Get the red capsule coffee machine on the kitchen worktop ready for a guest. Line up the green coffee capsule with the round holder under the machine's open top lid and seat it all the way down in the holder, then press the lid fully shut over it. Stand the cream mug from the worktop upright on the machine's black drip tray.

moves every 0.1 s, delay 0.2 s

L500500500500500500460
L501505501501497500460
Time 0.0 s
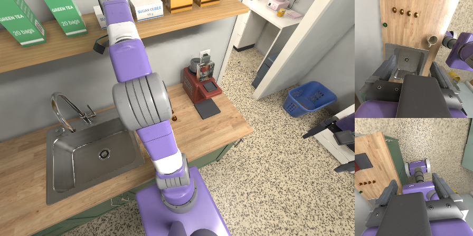C559 R603601289500600500542500409094e565564228 L460601368500600500541500409094e485556298

L502513501502492499460
L502521502504487498500
L503525503505484498467
L503527503505483497500
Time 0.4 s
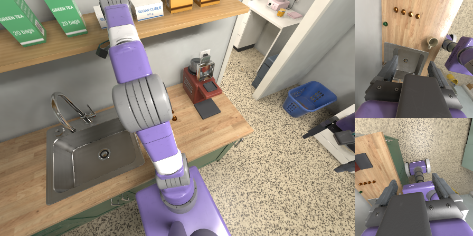C559 R603601289500600500542500409094e565564228 L461606368501600503551502414067e485555296

L503528503505482497500
L503528503505482498500
L504527503505483498500
L504527503505483498500
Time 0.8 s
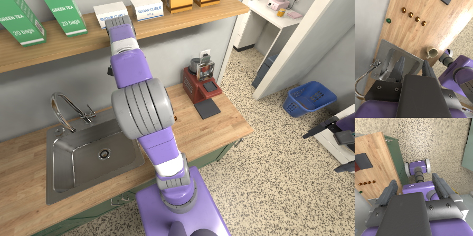C559 R603601289500600500542500409094e565564228 L462618370503599512573506432048e486555293

L503527504505482497500
L503527504505482497500
L502528504505482498500
L502528504506483498500
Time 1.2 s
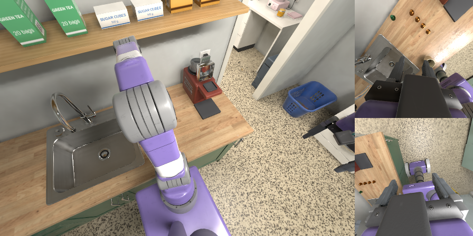C559 R603601289500600500542500409094e565564228 L463631372503598520589507454048e487554292

L502529505506483498500
L501530508505482498500
L499531510505482497500
L498533512505483497500
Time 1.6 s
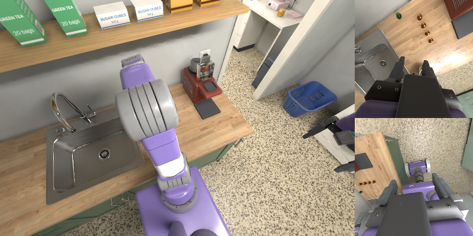C559 R603601289500600500542500409094e565564229 L464644374499596528598507480048e487555294

L497534515505483498500
L495536520505483499500
L493539524505483498500
L491540529504484498500
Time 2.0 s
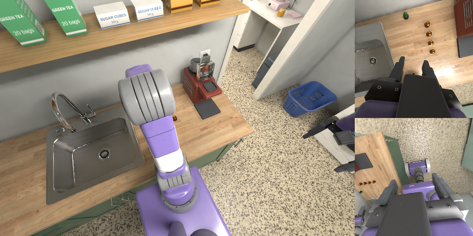C559 R603601289500600500542500409094e565564228 L462659381494594534600504507048e485557306

L488538534504486499500
L486536538503489500500
L485533540503492500500
L484531541502494500500e489532539
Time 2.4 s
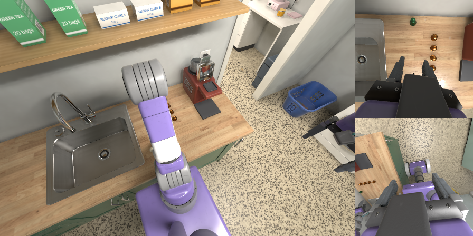C559 R603601289500600500542500409094e565564228 L458676395488592537596501529048e480567325

L483529542501495500500e489535536
L482528543501496501500
L482528543501497501500
L483526541501497501500
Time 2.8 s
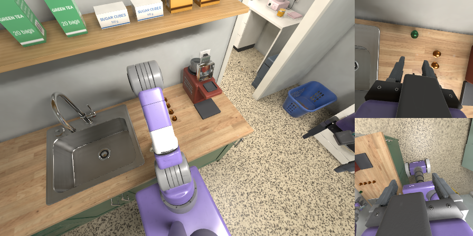C559 R603601289500600500542500409094e565564228 L450689413485591538593500537048e476583341

L484524538501497501500
L487520532501498501500
L491515524501498501500
L494508514
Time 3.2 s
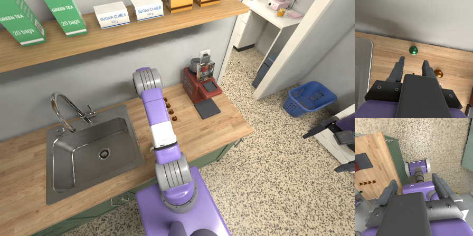C559 R603601289500600500542500409094e565564228 L443700429483591538591500541048e474600352

L498502506
hold
hold
L500502500500500500497
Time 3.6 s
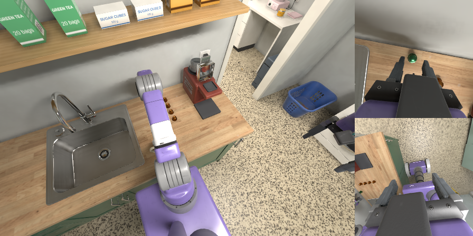C559 R603601289500600500542500409094e565564228 L442702433482591538591500542048e473605354

L498511503
L497521506
L496526507
L496527507
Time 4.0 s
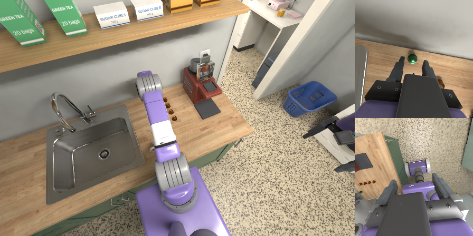C559 R603601289500600500542500409094e565564229 L441707435482591538591500542048e473609356

L496523506501500500497
L497517505
L498509503500500500497
L500503501
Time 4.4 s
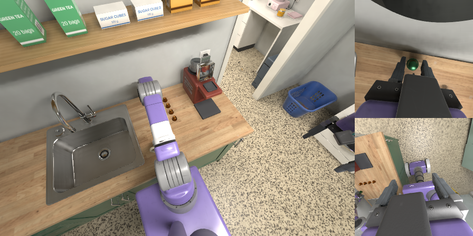C559 R603601289500600500542500409094e565564228 L439717437482591538591500542042e471620358

hold
L500500500500501500497
hold
L500500500500500500497
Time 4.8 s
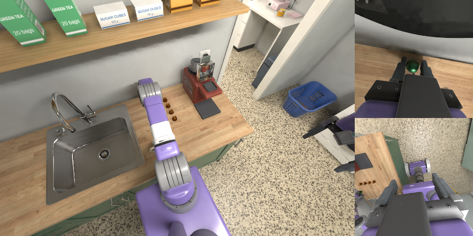C559 R603601289500600500542500409094e565564228 L439718437482591538591500542036e471621358

hold
L500500500500500500497
hold
L500498500
L503487500500500500497
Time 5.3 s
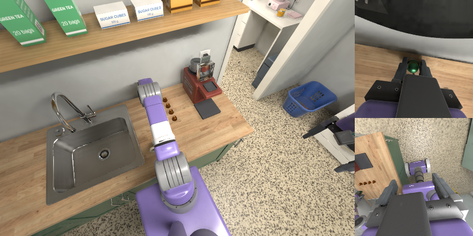C559 R603601289500600500542500409094e565564228 L439718437482591538591500542034e471621358

L506474499
L507464498
L508462498
L507467499
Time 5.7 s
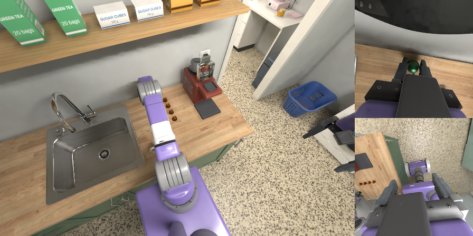C559 R603601289500600500542500409094e565564228 L441710437482591538591500542034e473612357

L505475499
L502486499
hold
hold
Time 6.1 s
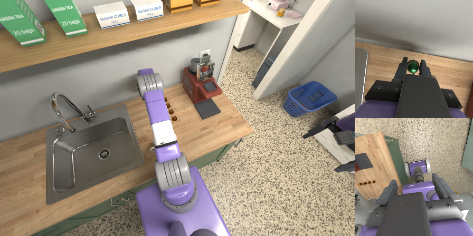C559 R603601289500600500542500409094e565564228 L444697437482591538591500542034e475604354

L500500501
L503498500
L513491496
L525483492
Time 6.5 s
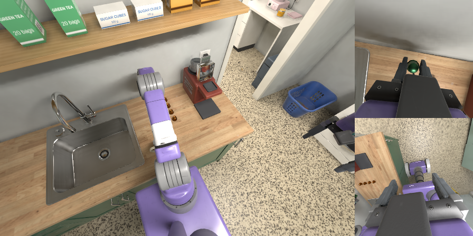C559 R603601289500600500542500409094e565564228 L444697437482591538591500542034e475603354

L535476488
L540471486
L542470485
L543470485
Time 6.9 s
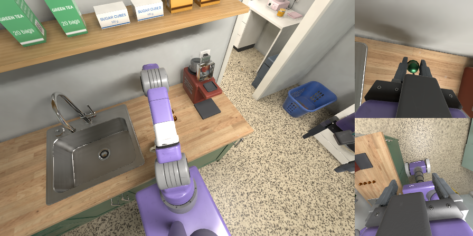C559 R603601289500600500542500409094e565564228 L456688433482591539591500542034e484591350

L543470486
L543471486
L543472486
L543472486
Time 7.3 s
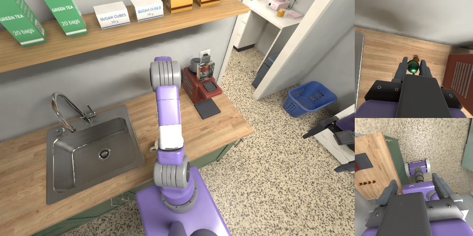C559 R603601289500600500542500409094e565564228 L475675426483591539591500542034e494579341

L544473487e509483482
L546475489e508487485
L547479490e510491488
L548482491
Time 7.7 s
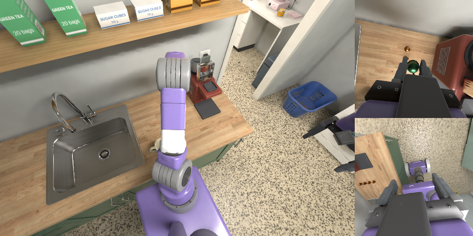C559 R603601289500600500542500409094e565564228 L494663421483591538591500542034e499571333

L549485494
L549489496500500500500
L549495499
L549501501
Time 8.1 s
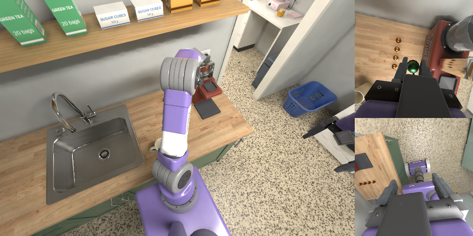C559 R603601289500600500542500409094e565564228 L516655417482591538591500542034e506570331

L549506503
L548508504
L543511504
L536514504
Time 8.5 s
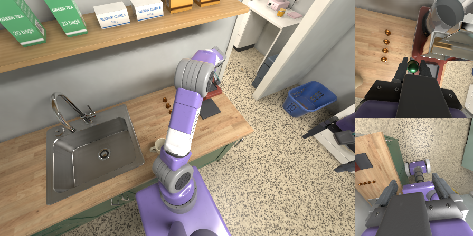C559 R603601289500600500542500409094e565564228 L537656418482591538591500542034e518576334

L521518503
L508520501
L501517500
L499512500
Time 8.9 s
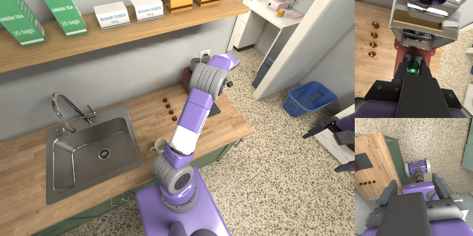C559 R603601289500600500542500409094e565564228 L550663419482591538591500542033e525582337

L499506500
L500502500500500500506
hold
hold
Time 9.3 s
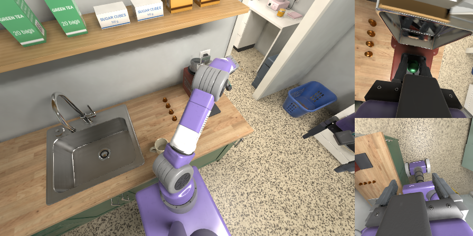C559 R603601289500600500542500409094e565564228 L550667419482591538591500542033e526583338

hold
hold
hold
L500485500501500500500
L499469501502500501538
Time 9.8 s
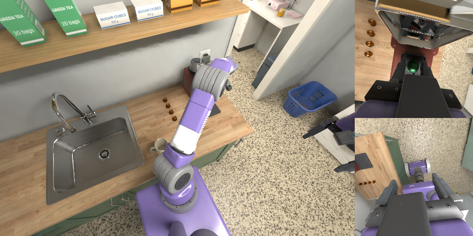C559 R603601289500600500542500409094e565564228 L550667419482591538591500542039e526583338

L497457504507500503500
L496453507512500505500
L495453510514500507500
L494457513515500507500
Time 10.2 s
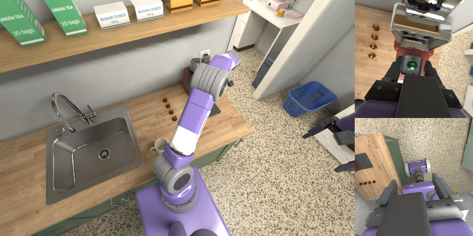C559 R603601289500600500542500409094e565564228 L549653421480587545591500542075e524577333

L491467520515500507500
L488479527513500506500e503503503
L486492531510500505500
L486502531507500503497
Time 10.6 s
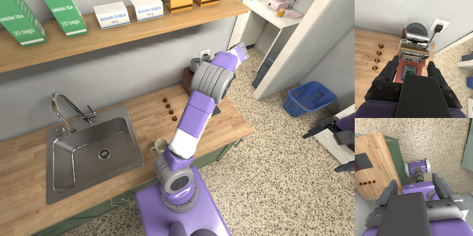C559 R603601289500600500542500409094e565564229 L546636428471573563591500542077e525575330

L489506526504500502500
L491505520503500501500
L495503511
L498501503501500500497
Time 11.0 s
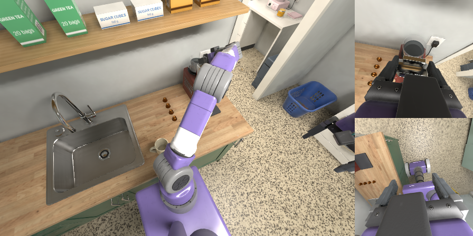C559 R603601289500600500542500409094e565564228 L540637440468565569591500542075e527580335

hold
L501500499500500500497
L500500500
L500500500500500500497
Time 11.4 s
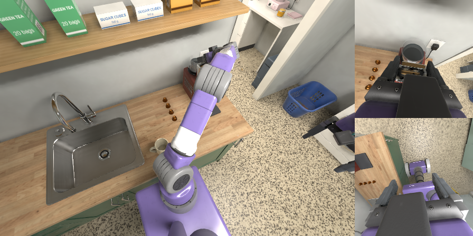C559 R603601289500600500542500409094e565564228 L539637442468564570591500542068e527581335

hold
L500500500500500500497
hold
L500500500500500500497
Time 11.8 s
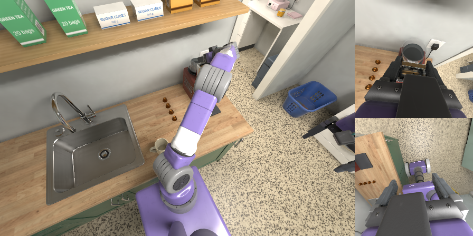C559 R603601289500600500542500409094e565564228 L539637442468564569591500542062e527581335

hold
L500500500500500500497
hold
hold
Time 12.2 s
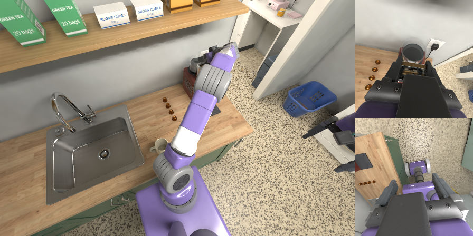C559 R603601289500600500542500409094e565564228 L539637442468564570591500542060e527581335

hold
L502498496
L504497490
L508495481
L512496473
L516500465
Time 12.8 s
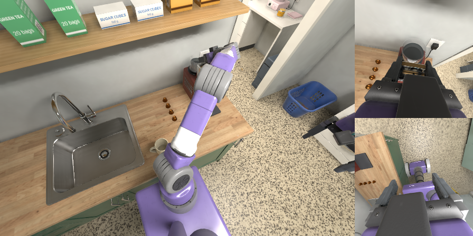C559 R603601289500600500542500409094e565564228 L541637439468564570591500541060e527578332

L518504460
L519512459
L519518459
L518525461
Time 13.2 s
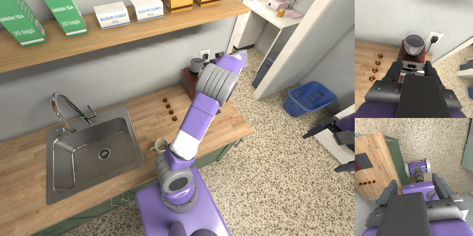C559 R603601289500600500542500409094e565564228 L548637424468564570591500541060e528572323

L516531467
L513535472
L511537478e516508497
L508536485
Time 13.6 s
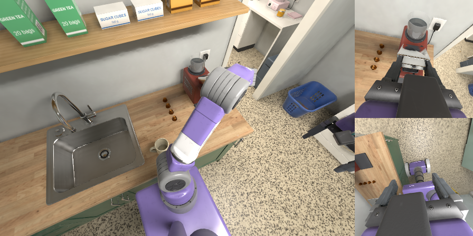C559 R603601289500600500542500409094e565564229 L555648408468564570591500541060e534572318

L505532490
L503527494
L501523498
L500518501
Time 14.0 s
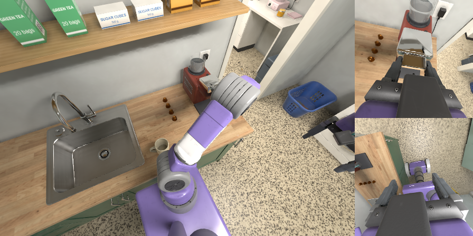C559 R603601289500600500542500409094e565564229 L558662401468564570591500542060e541576318

L499513503
hold
L499508503499500500515
L499506503499500500512
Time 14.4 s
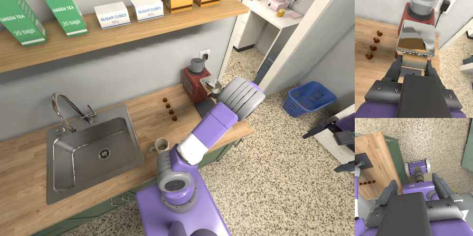C559 R603601289500600500542500409094e566564229 L559668401468564570591500542060e544578318

hold
hold
hold
hold
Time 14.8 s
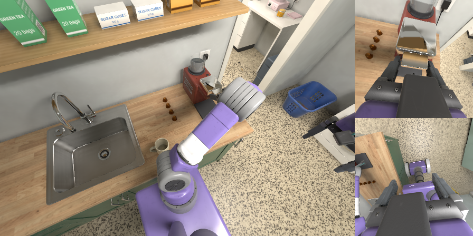C559 R603601289500600500542500409094e565564228 L558669401468564570591500542074e544579318

hold
L500500500
hold
hold
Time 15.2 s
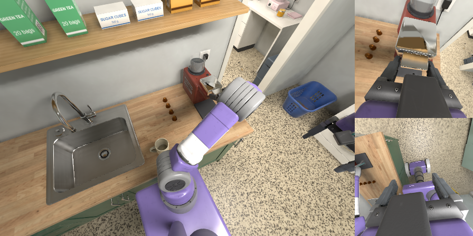C559 R603601289500600500542500409094e565564229 L558669401468564569591500542072e544579318

hold
L506498485500500500522
L509498472500498499500
L497501470500492499500
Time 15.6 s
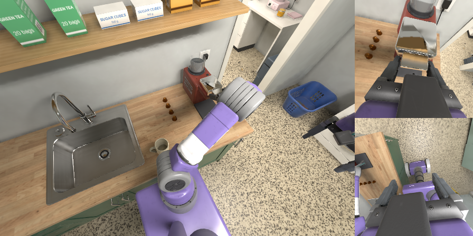C559 R603601289500600500542500409094e565564228 L558669400467564569591500542072e544578317

L480505475500485500500
L470507480499482500500
L469508483499481500500
L468508483500481500500
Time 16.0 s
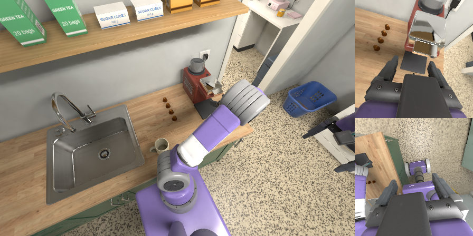C559 R603601289500600500542500409094e565564229 L555670388458565564583499555093e544577314

L469508483500481500500
L469508482499481499500
L469509482499481499500
L468509482499482500500
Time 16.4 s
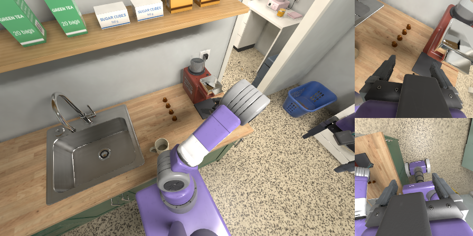C559 R603601289500600500542500409094e565564228 L541673380442565549564499577094e544577315

L469509480499482500500
L469509479500481500500e494501509
L469510478500481500500
L470511478500482500500
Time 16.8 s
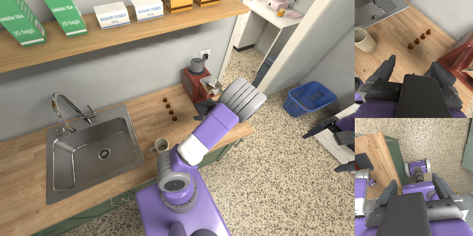C559 R603601289500600500542500409094e565564228 L527677371431566530540500592094e542578318

L470511477500482500500
L469511475499481500500
L470512474499481500500
L470512474500482500500
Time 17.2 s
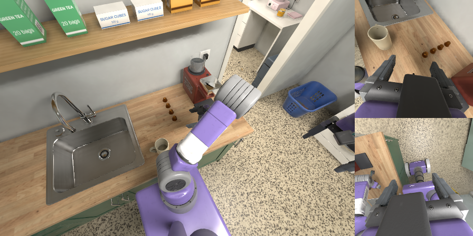C559 R603601289500600500542500409094e565564228 L514682361426566510513500599094e541579322

L470513473500482500500
L470513473500481500500
L470513473500481500500
L473512475500483500500e500508510
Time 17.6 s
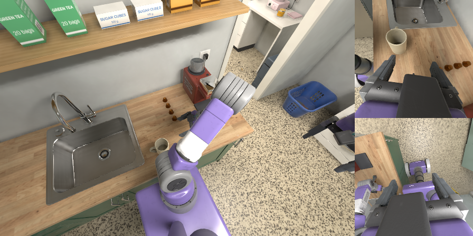C559 R603601289500600500542500409094e565564228 L500688349426566488484500599094e539581327

L476510477499485500500e506510506
L481508482500488500500e503509506
L487506488500491500500
L493503494
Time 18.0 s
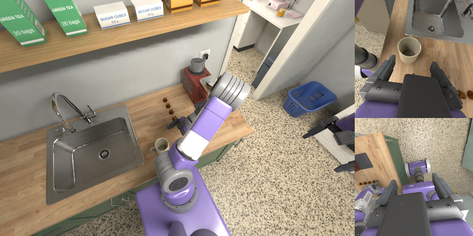C559 R603601289500600500542500409094e565564228 L489693339431565470460500592094e540585330

hold
L500499500500500500500
hold
L499501500
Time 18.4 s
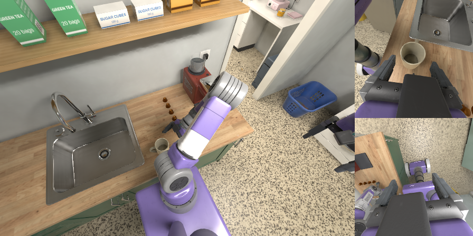C559 R603601289500600500542500409094e565564228 L486694336432566466455500589094e539585332

L494508497
L488515493e510515507
L485519491e513521508
L483521491e510523510
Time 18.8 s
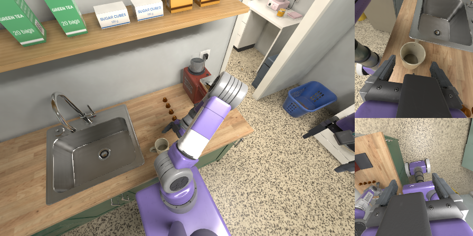C559 R603601289500600500542500409094e565564228 L485696335433566466455500589094e541589333

L483521490
L484519491
L487516493
L490512494
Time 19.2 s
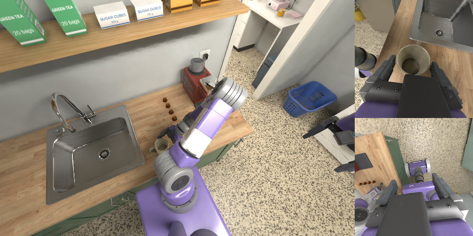C559 R603601289500600500542500409094e565564228 L477705331432565466455500589094e544599338

L495506497
L499502499
hold
L500500500500500500460
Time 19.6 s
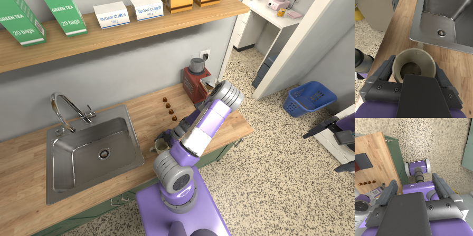C559 R603601289500600500542500409094e565564228 L474709329432565466455500589094e544603340

L500500500500500500460
L500500500500500500460
hold
L500500500500500500460
L500500500500500500490
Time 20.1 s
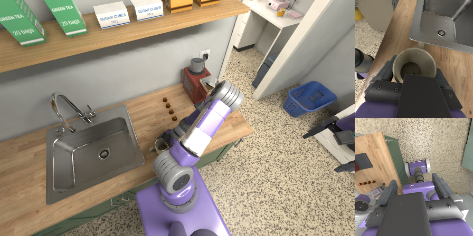C559 R603601289500600500542500409094e565564228 L474709329432566466455500589083e544603340

L500498500500500500490
L500488500500500500490
L500476500
L500473499
L500476499
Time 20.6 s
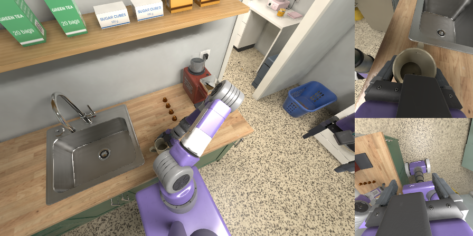C559 R603601289500600500542500409094e565564228 L474706329433566466455500589083e543598338

L500486500
L500495500
hold
hold
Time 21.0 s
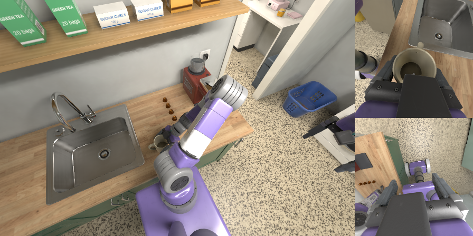C559 R603601289500600500542500409094e565564228 L474698329433566466455500589083e542591334

L508498512500505500500
L516496525500511500500
L522495533500516500500
L526495537500518500500
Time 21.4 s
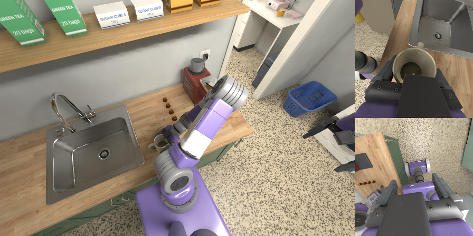C559 R603601289500600500542500409094e566564228 L476697333431566470460500592083e544591332

L528495539500519500500
L527495540500519500500
L528496540500519500500
L529496538500519500500
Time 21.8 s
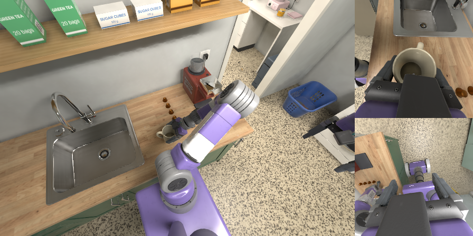C559 R603601289500600500542500409094e565564228 L487695349425566490486500599083e550590325

L530497535500519500500
L532497533501519500500e508503491
L534498531501519500500
L535499529500519500500
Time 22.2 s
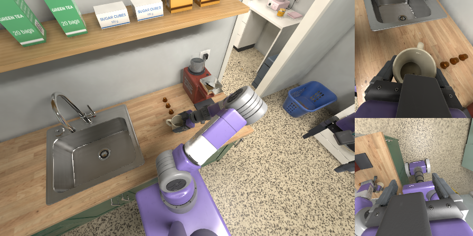C559 R603601289500600500542500409094e565564228 L500694366426566511515500599083e554592320

L536501526500519500500
L538502524500519500500
L540502521500519500500
L540502519500518500500
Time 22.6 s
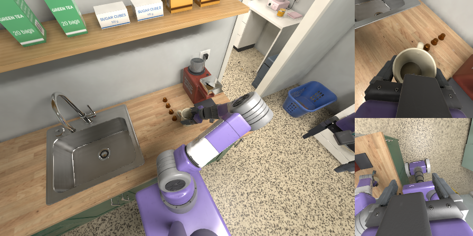C559 R603601289500600500542500409094e565564228 L516694378432566532543500590083e559594316

L542504517501519500500e510508490
L543505515501519500500e510509490
L544505513500519500500
L544505513500519500500
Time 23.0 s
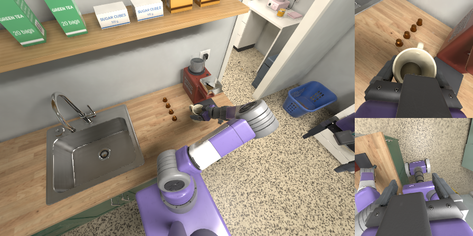C559 R603601289500600500542500409094e565564228 L534696386444565551567500574083e563598311

L543505514500518500500
L540505516500518500500
L526507525500514499500
L510508533500509499500
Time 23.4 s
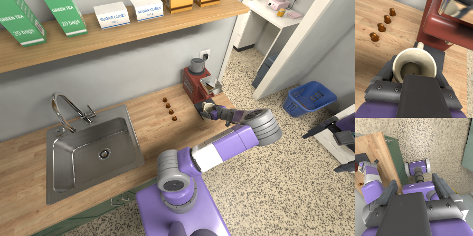C559 R603601289500600500542500409094e565564228 L553699393460566564585500553083e567603308

L496507534500505500500
L490506529
L490507519
L495508509
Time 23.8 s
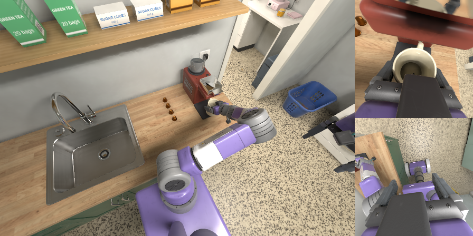C559 R603601289500600500542500409094e565564228 L556702406468566568591500542083e566609316

L498505503
hold
hold
L499500500500500500514
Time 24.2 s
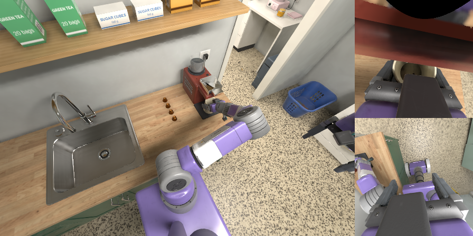C559 R603601289500600500542500409094e565564228 L554705410469566569591500542083e566612319

hold
hold
hold
hold
hold
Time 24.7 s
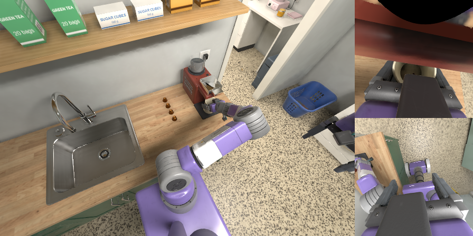C559 R603601289500600500542500409094e565564228 L554705410469566569591500542094e566612319

L501500497
L507497486
L513494472e506489479
L518488461e505481472
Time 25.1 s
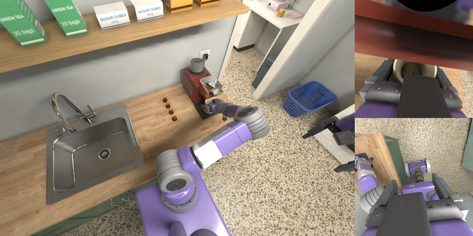C559 R603601289500600500542500409094e565564228 L555705408469566568591500542094e567611316

L519483456
L518478459
L515475466
L512478475
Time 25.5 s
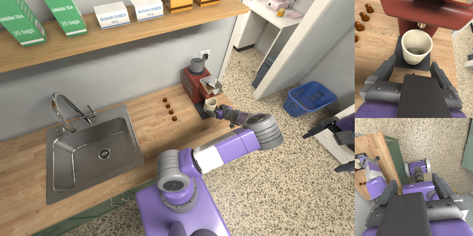C559 R603601289500600500542500409094e565564229 L563697390469566569591500541094e568602303

L508484483
L504492491
hold
L500500500
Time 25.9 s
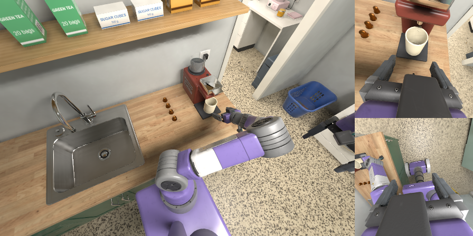C559 R603601289500600500542500409094e565564228 L567690382469566569591500541094e566594297

hold
hold
hold
hold
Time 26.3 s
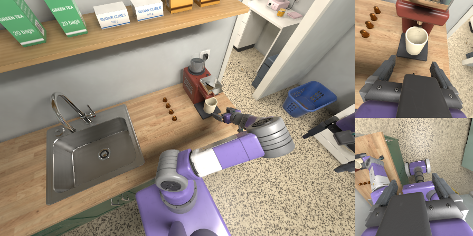C559 R603601289500600500542500409094e565564228 L567690382469566569591500542094e566594297

hold
hold
hold
hold
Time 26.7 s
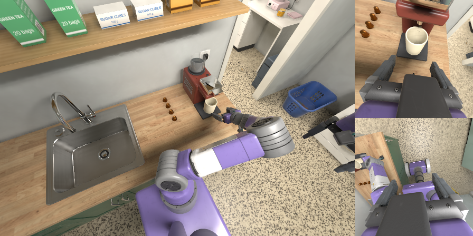C559 R603601289500600500542500409094e565564228 L567690382469566569591500542094e566594297

done
